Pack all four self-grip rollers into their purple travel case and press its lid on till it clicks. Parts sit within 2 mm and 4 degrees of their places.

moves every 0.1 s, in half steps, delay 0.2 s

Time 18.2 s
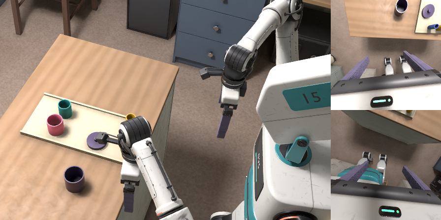C552 R570786466500600500511500599128e613721528 L504790403500600499510501599128e541751345

hold
B504500505
B515500517
B530501534
L494504496 B544502549
B553503559
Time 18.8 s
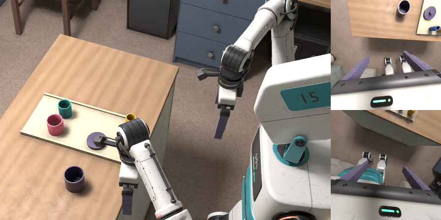C552 R562786464499600500505500600128e601721528 L499789397499600499505501600128e539750341

R496500497 B558503564
B558503564
B553503559
B543502549
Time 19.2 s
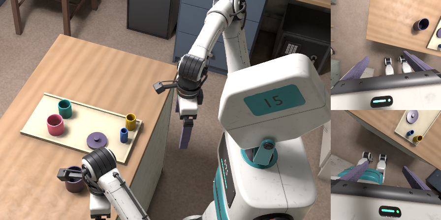C552 R529786451500600500487500599128e557721520 L480790373500600499487501599128e531751325

B531501536
B517501520
hold
R504500503 L502498504
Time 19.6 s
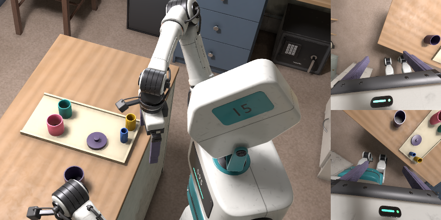C552 R512786439500600500475500597128e531721512 L472790357500600500475500597128e528751315

R504500503 L502498504
hold
hold
hold
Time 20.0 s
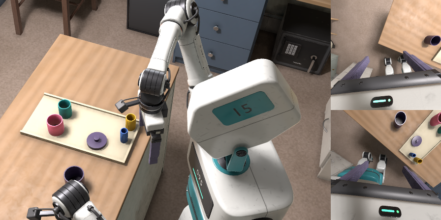C552 R513786440500600500476500597128e532721512 L472790357500600499476501597128e528751316

hold
hold
R479508513500508500500
R457516526500516500496
R436526541500518500500
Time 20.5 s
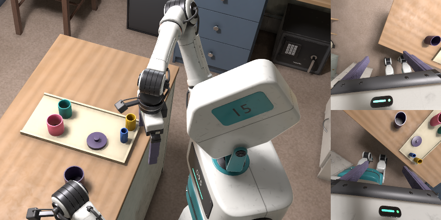C552 R512786440500600500476500597128e531721513 L472790357500600499475501597128e528751316

R421532551500518500487
R412534556500518500500
R410536557501518502491
R410536557501518502500
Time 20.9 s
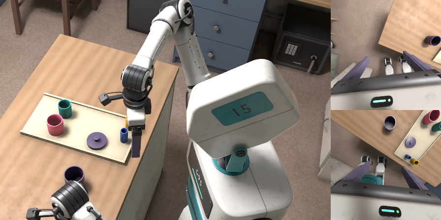C552 R497792449501600500490501599115e527728519 L472790357500600499475501597128e528751316

R409534555501520502492
R409534555501520502500
R409536555501518502491
R408536558502518504500
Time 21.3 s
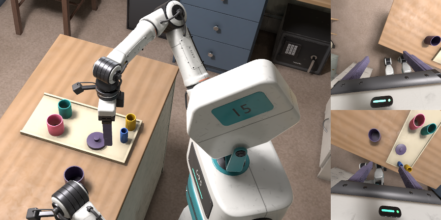C552 R478800462501600499504501600098e522734522 L472790357500600499475501597128e528751316

R408534558502518504491
R410534557501518502500
R407534556501518502496
R407536556501518502500
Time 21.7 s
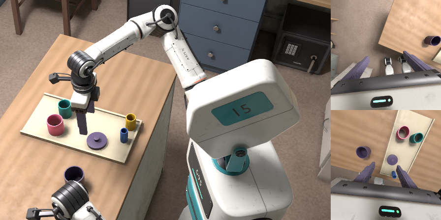C552 R458808474501600500518500598080e516739520 L472790357500600499475501597128e528751316

R409536555501518502500
R414542552502518504500
R422550546502518504500
R446552531501518502500
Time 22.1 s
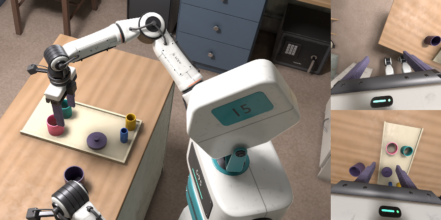C552 R439816486502600500531500595076e506744515 L472790357500600499475501597128e528751316

R471546514499518503500
R488526504500512504500
hold
R497500499501500502500
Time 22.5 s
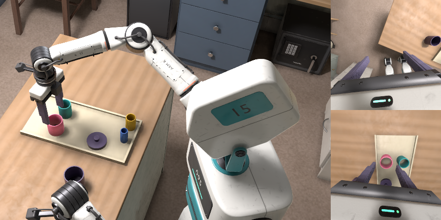C552 R430826492501600500543500590076e501748512 L472790357500600499475501597128e528751316

hold
R500498500
R500490500500506500500
R500482500500516500500
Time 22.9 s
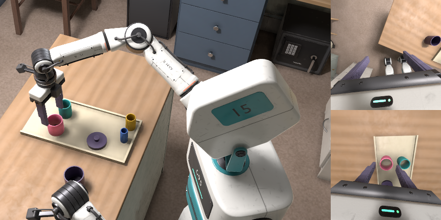C552 R429827492500600500544500590076e501748512 L472790357500600499475501597128e528751316

R502482499500522500500
R503490501500526500500
R504508503500528500500
R503524501500528500500
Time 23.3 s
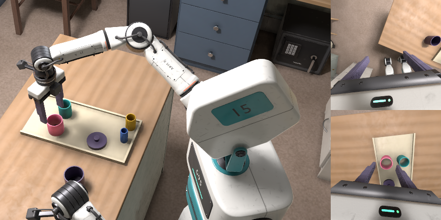C552 R430824492500600500555500584076e502746512 L472790357500600499475501597128e528751316

R500528500500524500500
R500522500500518500500
R500512500500510500500
hold
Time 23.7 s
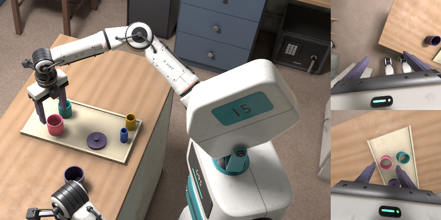C552 R430828492500600500570500572076e501747512 L472790357500600499475501597128e528751316

hold
R500500500
R500502500
R500514500
R503526501
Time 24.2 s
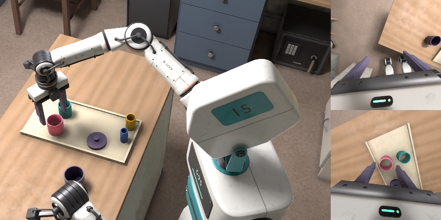C552 R430829492500600500572500570076e501747512 L472790357500600499475501597128e528751316

R501530502
R500526500
hold
R500504500
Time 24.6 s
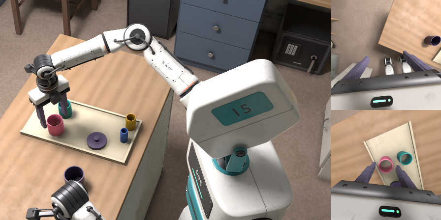C552 R430835492500600500572500570076e500749512 L472790357500600499475501597128e528751316

R500500500
R500500500500500500477
hold
hold
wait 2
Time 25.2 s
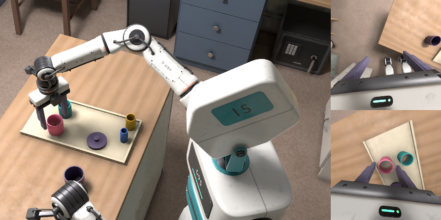C552 R430835492500600500572500570070e500749512 L472790357500600499475501597128e528751316

R500500500500500500494
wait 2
R502480499
R502458495
R508438480
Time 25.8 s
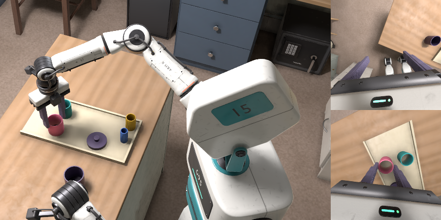C552 R430835492500600500572500570056e501749512 L472790357500600499475501597128e528751316

R516430465e513474495
R526436444
R533450427
R537468414e505476484
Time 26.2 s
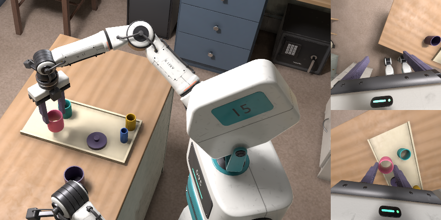C552 R433822487500600500572500570056e504743511 L472790357500600499475501597128e528751316

R540482410e499490489
R542492410e493502490
R541498408e490502485
R541500408e485502479
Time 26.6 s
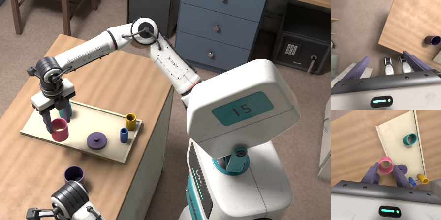C552 R441815468500600501572500570056e504740508 L472790357500600499475501597128e528751316

R541502408e484498472
R538506416e485498470
R533510427e483506475
R523514448e485510483
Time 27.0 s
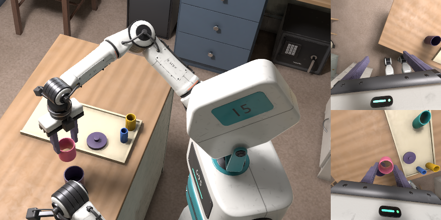C552 R450815448500600501572500570056e500739502 L472790357500600499475501597128e528750316

R513516469
R506510486
hold
R500500500
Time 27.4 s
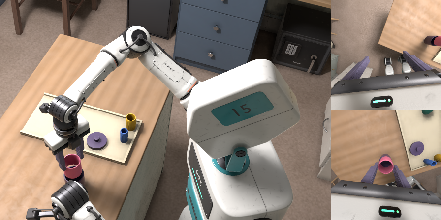C552 R454818438500600501572500570056e498740498 L472790357500600499475501597128e528750316

hold
R500502500
R500506500
R500510500
hold
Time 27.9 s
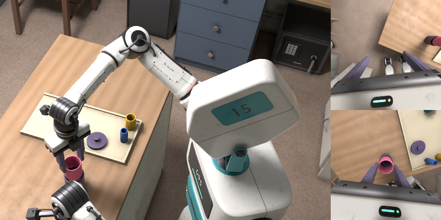C552 R454819438500600500572500570056e498740498 L472790357500600499475501597128e528751316

hold
hold
R503504501
R503508501
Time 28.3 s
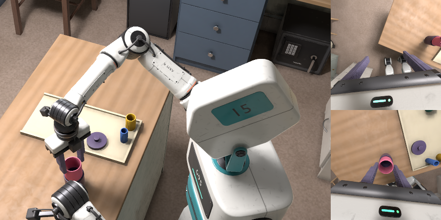C552 R454820438500600500572500570056e498741498 L472790357500600499475501597128e528751316

R500506500
hold
hold
hold
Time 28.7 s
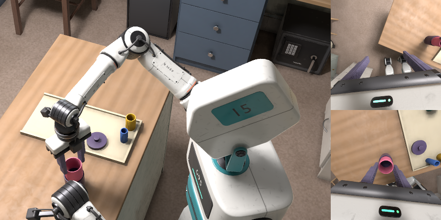C552 R455821438500600500572500570056e497741499 L472790357500600499475501597128e528751316

R500516500
R500534500
R500546500
R500548500
R500540500
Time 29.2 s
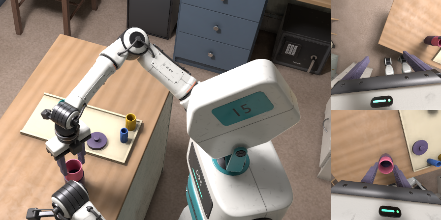C552 R455826438500600500572500570056e496743498 L472790357500600499475501597128e528751316

R500528500498500501515
R500514500498500501509
hold
hold
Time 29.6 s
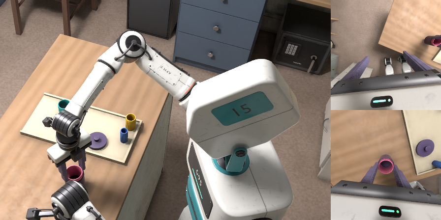C552 R455833438500600500572500570056e495745498 L472790357500600499475501597128e528751316

R500500500
hold
hold
hold
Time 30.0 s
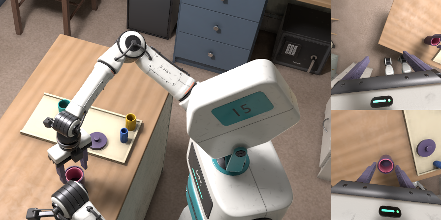C552 R455834438500600500572500570066e495745498 L472790357500600499475501597128e528751316

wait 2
R497484513
R494472528
R486474556
R477484583e521514554
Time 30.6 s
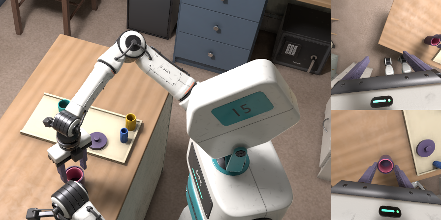C552 R454831440500600500572500570065e496744501 L472790357500600499475501597128e528751316

R473490597e523520560
R474496600e525520554
R474498600e525520550
R473500601e523522545
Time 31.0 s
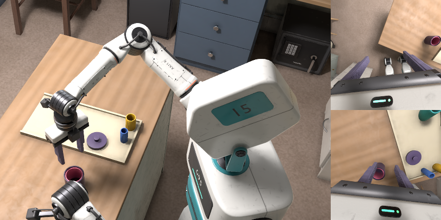C552 R449828458500600499572501570065e502748513 L472790357500600499475501597128e528751316

R473500603e522520538
R474500600e519520533
R473500601e516520528
R473500601e513518522
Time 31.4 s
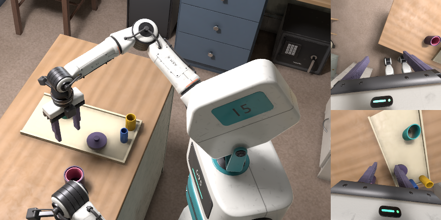C552 R444828480500600499572501570065e507753522 L472790357500600499475501597128e528751316

R475502598e509518518
R477502592
R481506574
R486506552
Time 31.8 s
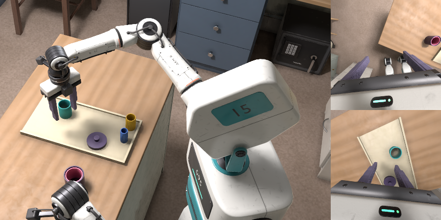C552 R438828502500600499572501570065e509756527 L472790357500600499475501597128e528751316

R491504527
hold
hold
hold
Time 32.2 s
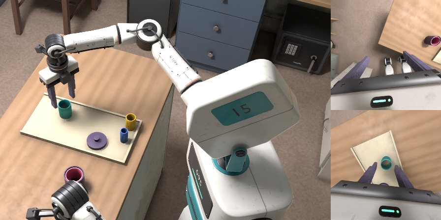C552 R436829511500600499572501570065e509758527 L472790357500600499475501597128e528751316

hold
R502512499
R504524498
R502528499
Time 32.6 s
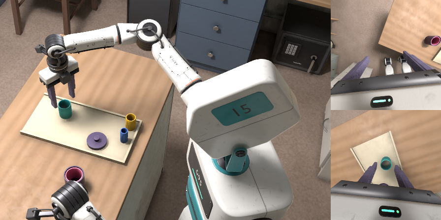C552 R436829511500600500572500570065e509758527 L472790357500600499475501597128e528751316

R502524499
R502514499
hold
hold
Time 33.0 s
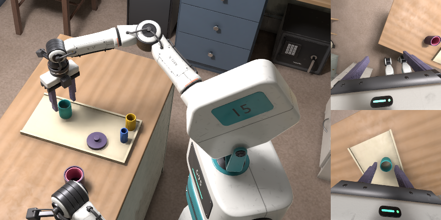C552 R436835511500600500572500570065e509759528 L472790357500600499475501597128e528751316

R500500500500500500478
hold
hold
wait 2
R500500500500500500494
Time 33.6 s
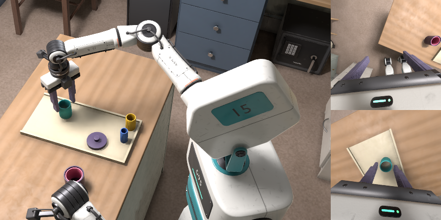C552 R436835511500600500572500570047e509759528 L472790357500600499475501597128e528751316

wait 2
R499478498
R501456493
R507438474
R512432453
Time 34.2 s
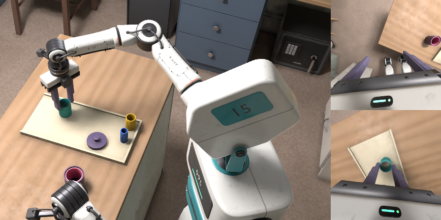C552 R436830510500600500572501570046e510758527 L472790357500600499475501597128e528751316

R519442430e497474486
R523458412e494478483
R525474402e489478479
R526484400
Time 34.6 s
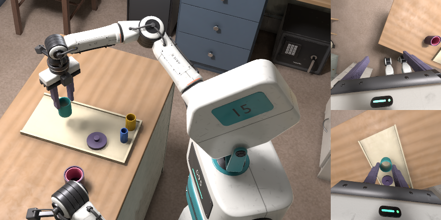C552 R440818496500600500572500570046e510752525 L472790357500600499475501597128e528751316

R526492400
R525498398
R527500397
R527500397
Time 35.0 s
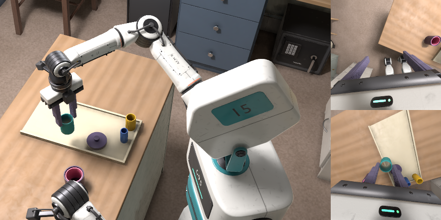C552 R445816474500600500572500570046e507746518 L472790357500600499475501597128e528751316

R527500399e477484454
R527502402
R523506408
R521508418
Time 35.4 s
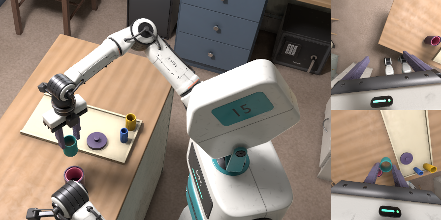C552 R451816452500600500572500570046e502742507 L472790357500600499475501597128e528751316

R517512440
R509514464
R503510483
hold
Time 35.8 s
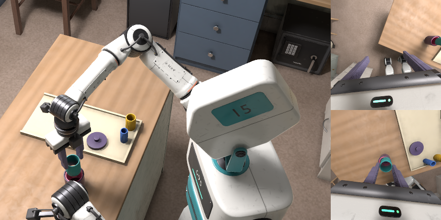C552 R455819439500600500572500570046e499739498 L472790357500600499475501597128e528751316

hold
hold
R500504500
R500508500
R500508500
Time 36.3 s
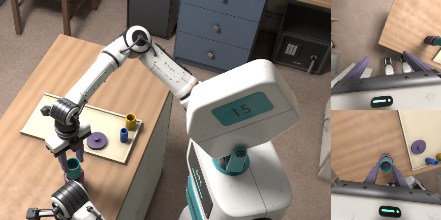C552 R455819438500600500572500570046e498740498 L472790357500600499475501597128e528751316

hold
hold
hold
R500504500
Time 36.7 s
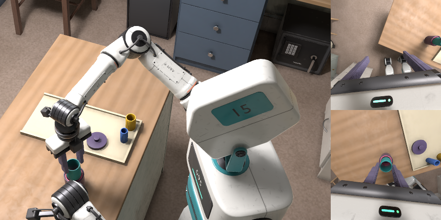C552 R455820438500600500572500570046e498740498 L472790357500600499475501597128e528751316

R500508500
hold
hold
hold
R500516500
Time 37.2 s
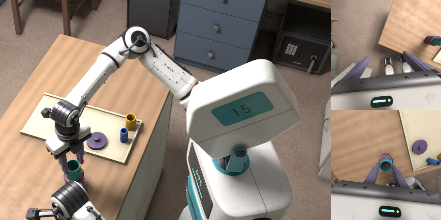C552 R455821438500600500572500570046e498740498 L472790357500600499475501597128e528751316

R500532500
R501544502
R501546502e487520502
R498538501e487520502
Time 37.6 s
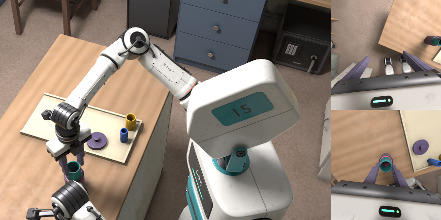C552 R455826438500600500572500570046e497742498 L472790357500600499475501597128e528751316

R500528500500500500514
R500514500500500500509
R500504500
hold
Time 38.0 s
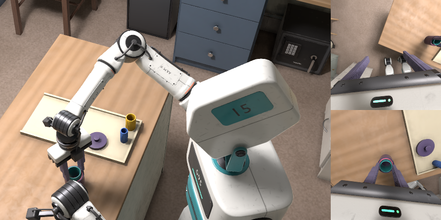C552 R455834438500600500572500570046e495745498 L472790357500600499475501597128e528750316

hold
hold
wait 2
R506484508
R516470523
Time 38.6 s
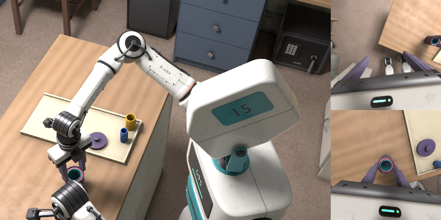C552 R455834438500600500572500570055e495745498 L472790357500600499475501597128e528751316

R533472548
R547482571
R555490582
R558494585
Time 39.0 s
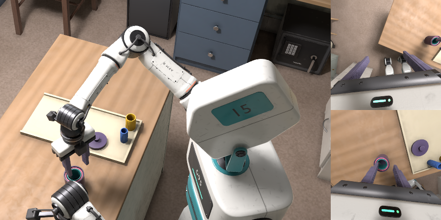C552 R460829445500600500572500570055e502743509 L472790357500600499475501597128e528751316

R559498587e563534589
R560498588e566550587
R558500589
R558500589
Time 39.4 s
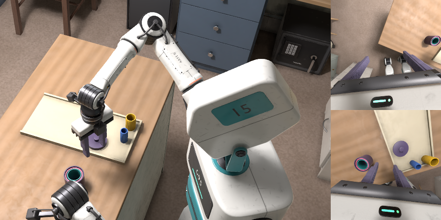C552 R473828464499600499572501570055e516750529 L472790357500600499475501597128e528751316

R560500588
R559502587
R558502585
R553504579e552636514
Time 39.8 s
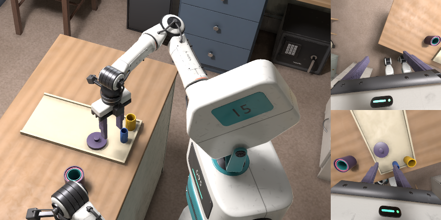C552 R485827483499600499572502570055e533774544 L472790357500600499475501597128e528751316

R542506562e550570506
R532506546e549520509
R519504529e530498505
R507502514e510494502
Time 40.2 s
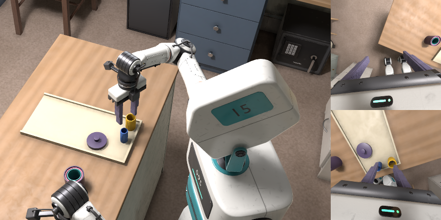C552 R496828497499600498572502570055e544794547 L472789357500600499475501597128e528751316

Re504492503
hold
hold
R500502500
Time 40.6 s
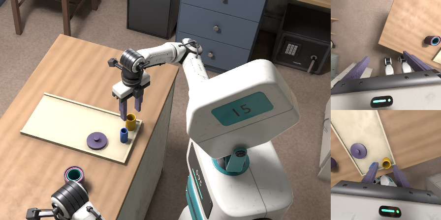C552 R497829500500600500572500570055e546793547 L472790357500600499475501597128e528751316

R500514500
R503526501
R503530501
R503526501
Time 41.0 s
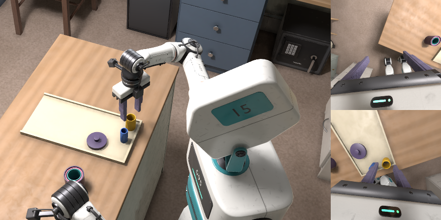C552 R497831500500600500572500570055e547794547 L472790357500600499475501597128e528751316

hold
R500504500
hold
R500500500500500500478
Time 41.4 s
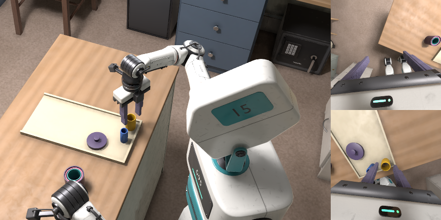C552 R498835500500600500572500570055e549796547 L472790357500600499475501597128e528751316

hold
hold
hold
hold
R500500500500500500493
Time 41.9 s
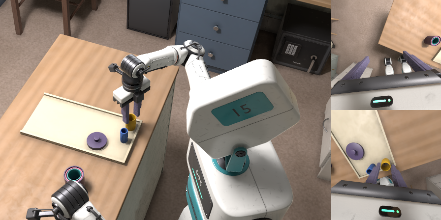C552 R498835500500600500572500570037e549796547 L472790357500600499475501597128e528751316

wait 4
R500478500
R499454498
R493432490
R485422479e455428500
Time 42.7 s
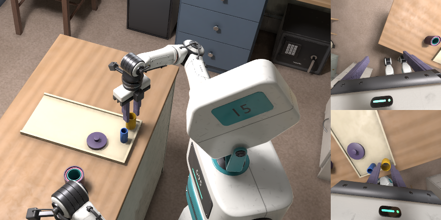C552 R498830500500600500572500570037e547794547 L472790357500600499475501597128e528751316

R467434452
R451460426
R441480413
R439494410
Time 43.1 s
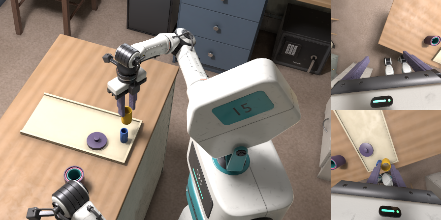C552 R491817490501600501572499570037e533777545 L472790357500600499475501597128e528750315

R437500411
R436502409e435420437
R436502409
R437498411
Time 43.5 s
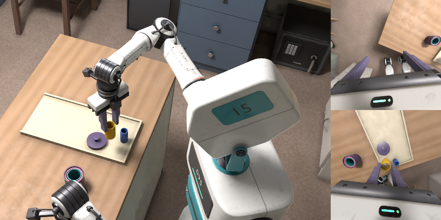C552 R478816470501600501572498570037e516759533 L472790357500600499475501597128e528750316

R437500411
R435502412
R440504416e446484420
R446506424e454494427
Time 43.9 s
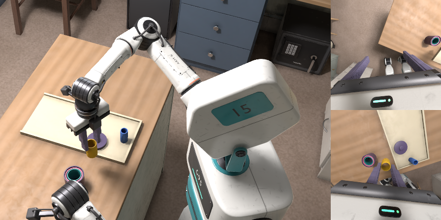C552 R464816451501600501572499570037e503748515 L472790357500600499475501597128e528751316

R460514446
R475520468
R487516488
R495506498
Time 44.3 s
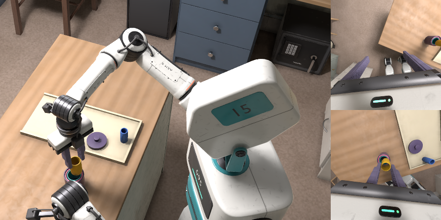C552 R456818438501600500572499570037e495747502 L472790357500600499475501597128e528750316

hold
hold
R498504501
R499508503
hold
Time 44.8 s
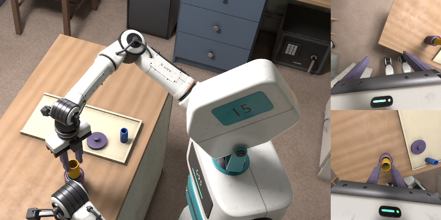C552 R455819438500600500572500570037e495748502 L472790357500600499475501597128e528750316

R500502500
hold
hold
R500504500
R500508500
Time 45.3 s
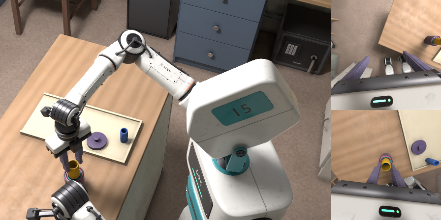C552 R455820438500600500572500570037e495748502 L472790357500600499475501597128e528750316

R500508500
hold
hold
hold
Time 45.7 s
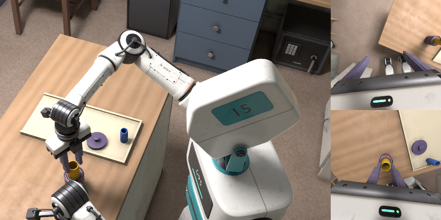C552 R455822438500600500572500570037e494748502 L472790357500600499475501597128e528750316

R501514502
R500530500
R500542500
R500546500
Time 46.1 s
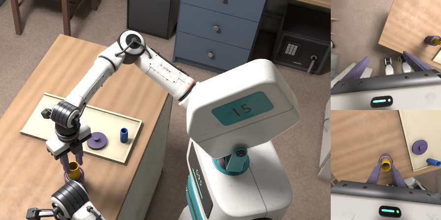C552 R455825438500600500572500570037e494749502 L472790357500600499475501597128e528750316

R498538501
R500528500500500500515e494516501
R500514500500500500508
R500504500
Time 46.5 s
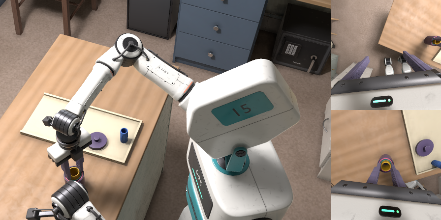C552 R455833438500600500572500570037e493753502 L472790357500600499475501597128e528751316

hold
hold
hold
hold
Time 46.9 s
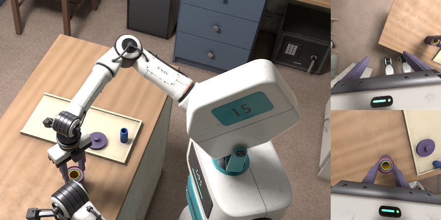C552 R455834438500600500572500570045e492753502 L472790357500600499475501597128e528751316

hold
R506486508
R514472520
R531472540e531482543
R548482561e547480562
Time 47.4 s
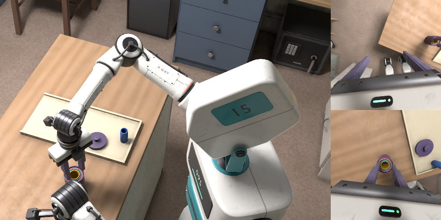C552 R456831440500600500572500570045e494752504 L472790357500600499475501597128e528751316

R559490573e556492575
R563494576e557514581
R561498577e558528580
R562500579e564536578
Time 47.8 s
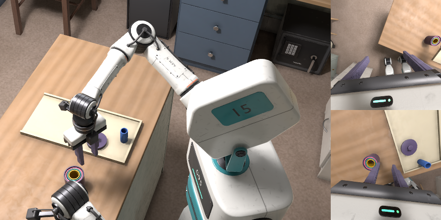C552 R468828455500600499572501570045e505751520 L472790357500600499475501597128e528751316

R562500579e566548574
R564500578e567562567
R560500575
R556502570
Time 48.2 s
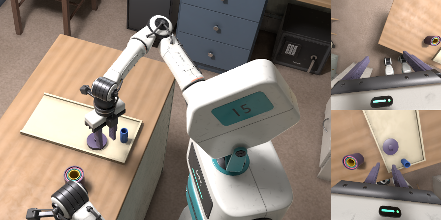C552 R482828471500600499572501570045e520762537 L472790357500600499475501597128e528751316

R545504558
R532506542
R515504521
R505502509
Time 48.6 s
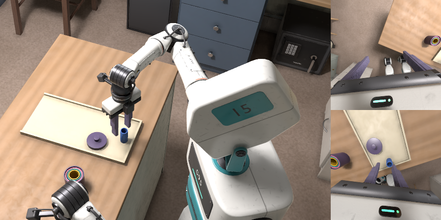C552 R492828483500600499572501570045e533777545 L472790357500600499475501597128e528751316

hold
hold
R500500500
hold
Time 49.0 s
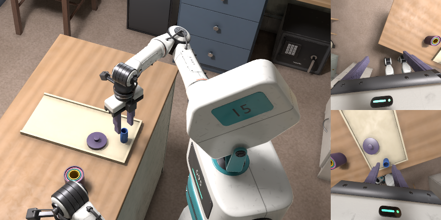C552 R492829485500600500572500570045e534778545 L472790357500600499475501597128e528751316

R500508500
R501520502
R503528501
R502528499
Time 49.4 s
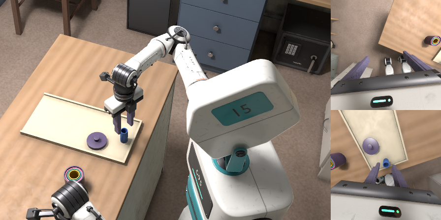C552 R492831485500600500572500570045e534779545 L472790357500600499475501597128e528751316

R500520500
R500508500
hold
hold
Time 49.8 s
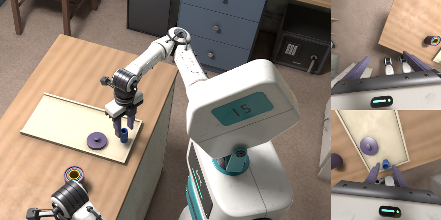C552 R493835485500600500572500570045e535780545 L472790357500600499475501597128e528751316

R500500500500500500478
hold
hold
hold
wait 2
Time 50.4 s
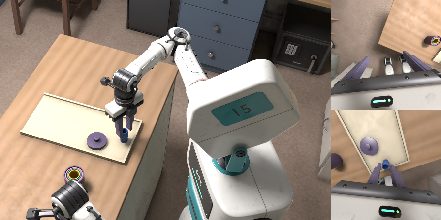C552 R493835485500600500572500570027e535780545 L472790357500600499475501597128e528751316

hold
R500500500500500500494
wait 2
R499480498
R496458496
R485440483
R475434468
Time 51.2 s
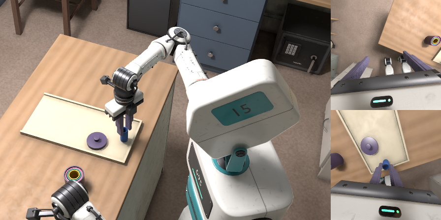C552 R492831484500600500572500570027e533778545 L472790357500600499475501597128e528751316

R459442449
R447456435e443412453
R441472427e437426442
R439484423
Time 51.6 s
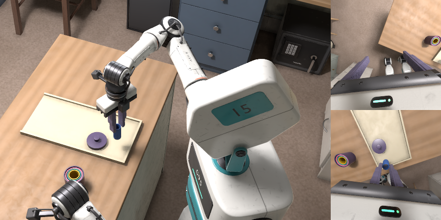C552 R484818474501600501572499570027e523760537 L472790357500600499475501597128e528751316

R436494422
R435498421
R435502421
R436504422
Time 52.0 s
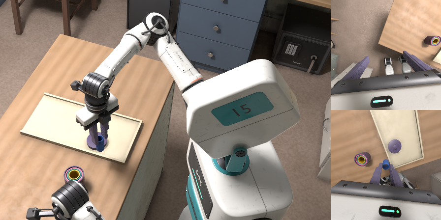C552 R470816457501600501572499570027e509747521 L472790357500600499475501597128e528751316

R442506429e454494431
R450508440
R463514458
R476516474499500503500
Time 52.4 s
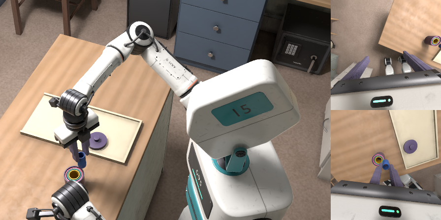C552 R458817442501600501572499570027e498744504 L472790357500600499475501597128e528751316

R487510488
hold
hold
R501500502
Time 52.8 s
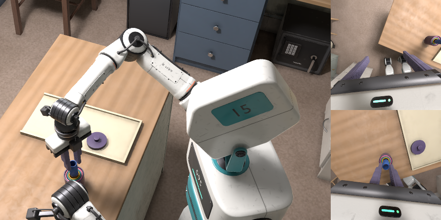C552 R455819438500600500572500570027e496744500 L472790357500600499475501597128e528751316

hold
hold
R498506501499500498500
R498512501
R499510503
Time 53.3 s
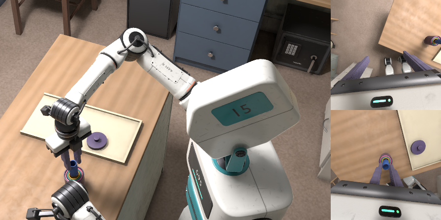C552 R455819438500600500572500570027e496745501 L472790357500600499475501597128e528751316

R501504502
hold
hold
R499504498
R499508498
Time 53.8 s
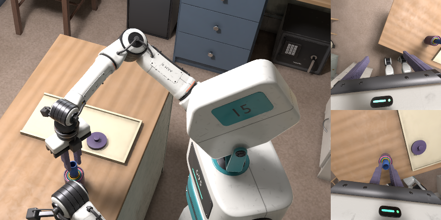C552 R455821439501600500572500570027e496745501 L472790357500600499475501597128e528751316

hold
hold
hold
R500516500
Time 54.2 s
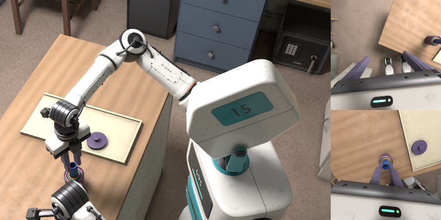C552 R455822438501600500572500570027e496746501 L472790357500600499475501597128e528751316

R500532500
R500542500
R499544498
R502538499
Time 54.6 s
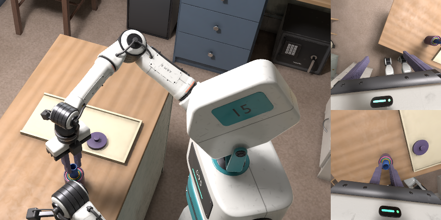C552 R455826438501600500572500570027e495747500 L472790357500600499475501597128e528751316

R500526500498500501514
R500514500498500501508
hold
R500500500
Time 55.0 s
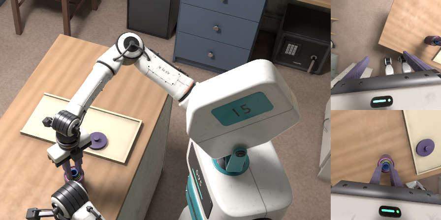C552 R455833438500600499572500570027e494749501 L472790357500600499475501597128e528751316

hold
hold
R500500500
hold
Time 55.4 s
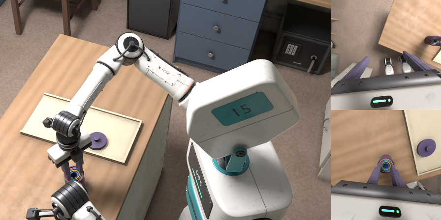C552 R455834438500600499572500570035e494749501 L472790357500600499475501597128e528751316

hold
R503486510e504502512
R507474523500500500505
R516476550
R524484575502500499503
R528492591
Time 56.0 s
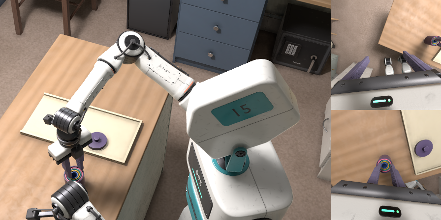C552 R456830442500600499572500570035e497749506 L472790357500600499475501597128e528751316

R530498595
R529502593e554534580
R529506593
R527516589
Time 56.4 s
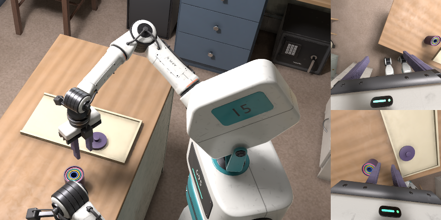C552 R462829461500600499572500570038e508753524 L472790357500600499475501597128e528751316

R524526578
R516534555
R510536529503500501505
R504522512
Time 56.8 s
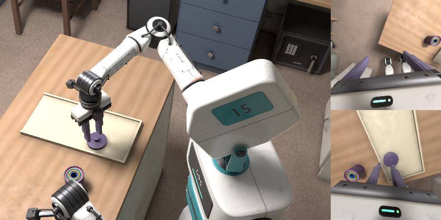C552 R468833479500600499572500570038e518763536 L472790357500600499475501597128e528751316

hold
R500500500
R500500500500500500497
hold
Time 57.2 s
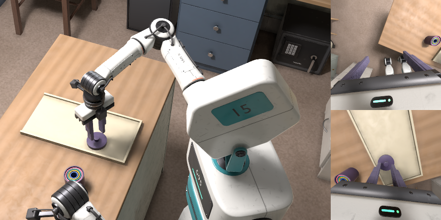C552 R468837481500600500572500570043e519764536 L472790357500600499475501597128e528751316

hold
R500518500
R500536500
R500540500
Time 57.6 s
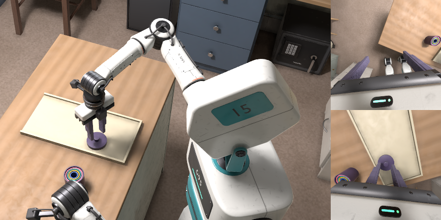C552 R468837481500600500572500570039e519764536 L472790357500600499475501597128e528751316

R500532500
R500520500
hold
hold
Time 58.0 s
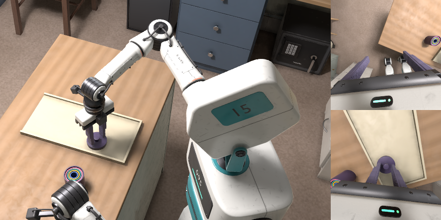C552 R468845481500600500572500570039e518765536 L472790357500600499475501597128e528751316

R500498500500500500461
hold
R500500500
hold
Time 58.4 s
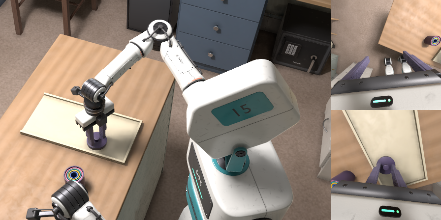C552 R468845481500600500572500570029e518765536 L472790357500600499475501597128e528751316

hold
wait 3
R499482498
R500462496
R495442485e494484492
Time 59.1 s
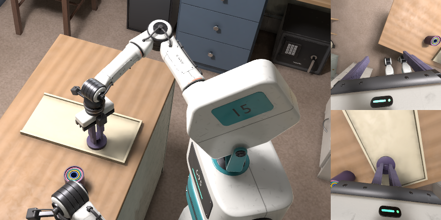C552 R468844481500600500572500570020e518765536 L472790357500600499475501597128e528751316

R489432470e481472480
R482438446
R477452427
R475472414
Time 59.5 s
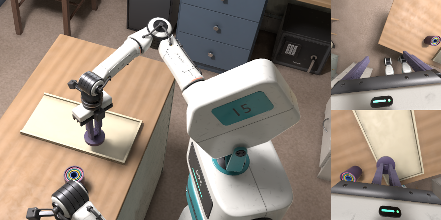C552 R466831475500600500572500570020e514759532 L472789357500600499475501597128e528750316

R472488409
R471498407
R472500409e451484426
R474504417
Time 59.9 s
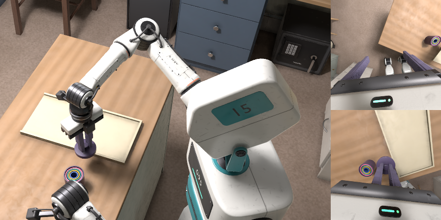C552 R460827455501600501572499570020e503749515 L472790357500600499475501597128e528750316

R476508429
R483512448
R491514469
R495510487498500501500
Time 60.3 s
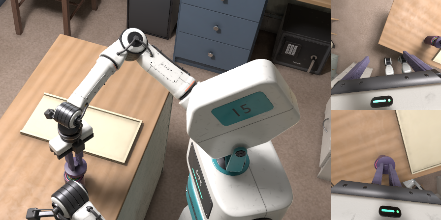C552 R455828440500600501572499570020e495748502 L472790357500600499475501597128e528750316

hold
hold
hold
hold
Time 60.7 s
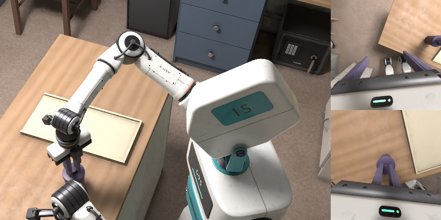C552 R455830438500600500572500570020e494748500 L472790357500600499475501597128e528750316

hold
R499502503
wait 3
R500506500
R502510499
R502508499
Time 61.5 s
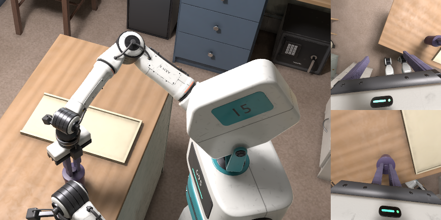C552 R455830438500600500572500570020e494748501 L472790357500600499475501597128e528751316

hold
hold
R500506500
R500512500
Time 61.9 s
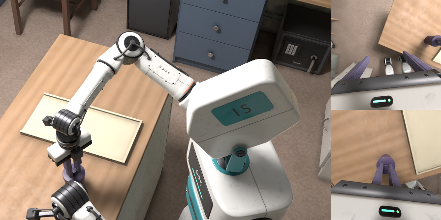C552 R455831438500600500572500570020e494749501 L472790357500600499475501597128e528751316

R500516500
R500516500
R500522500
R500526500
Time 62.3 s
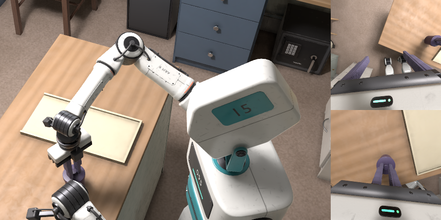C552 R455833438500600500572500570020e494749500 L472789357500600499475501597128e528750316

hold
hold
hold
R501514502
R501504502501500497515
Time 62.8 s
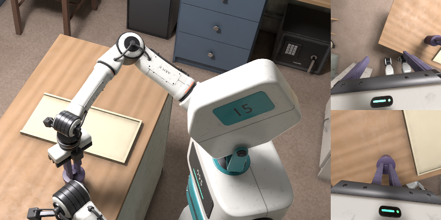C552 R455833438499600500572501570020e494749500 L473789357500600499475501597128e528751316

R501502502501500497507
hold
hold
hold
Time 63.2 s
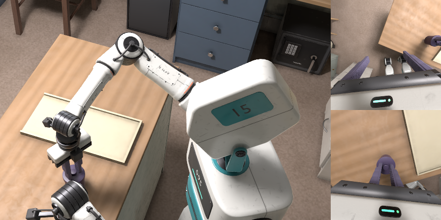C552 R455833438500600500572500570028e494749500 L472790357500600499475501597128e528751316

hold
R500496500500500500508
R500478500
R502454499500500500529e507490505
R507430496
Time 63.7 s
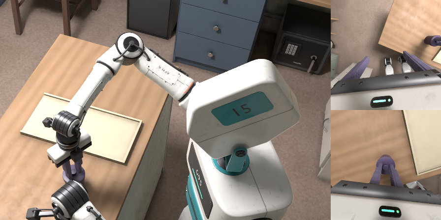C552 R455833438501600500572500570027e494748500 L472790357500600499475501597128e528750316

R516418496500500500522
R539422494
R560434490500500500504
R560454490
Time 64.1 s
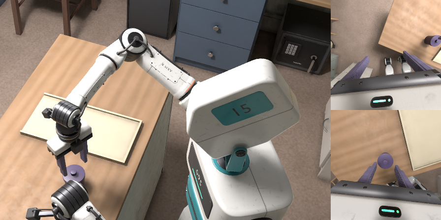C552 R457817438500600500572500570076e498742502 L472790357500600499475501597128e528750316

R548472494
R527488495
hold
hold
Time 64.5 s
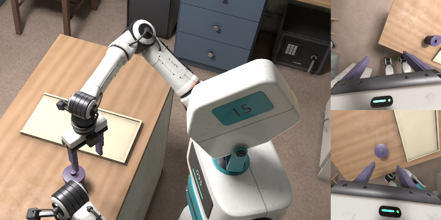C552 R469808436500600500572500570080e502738503 L472790357500600499475501597128e528750316

hold
hold
hold
hold
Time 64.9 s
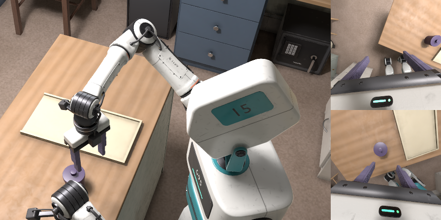C552 R469808436500600500572500570080e502738503 L472790357500600499475501597128e528750316

hold
hold
hold
hold
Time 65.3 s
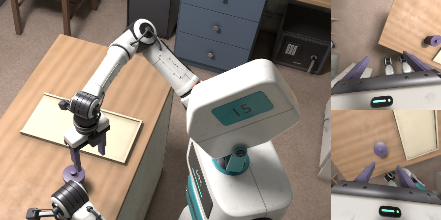C552 R469808436500600500572500570080e502738503 L472790357500600499475501597128e528750316

hold
hold
hold
hold
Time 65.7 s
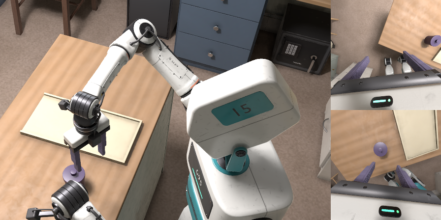C552 R469808436500600500572500570080e502738503 L472790357500600499475501597128e528750316

done
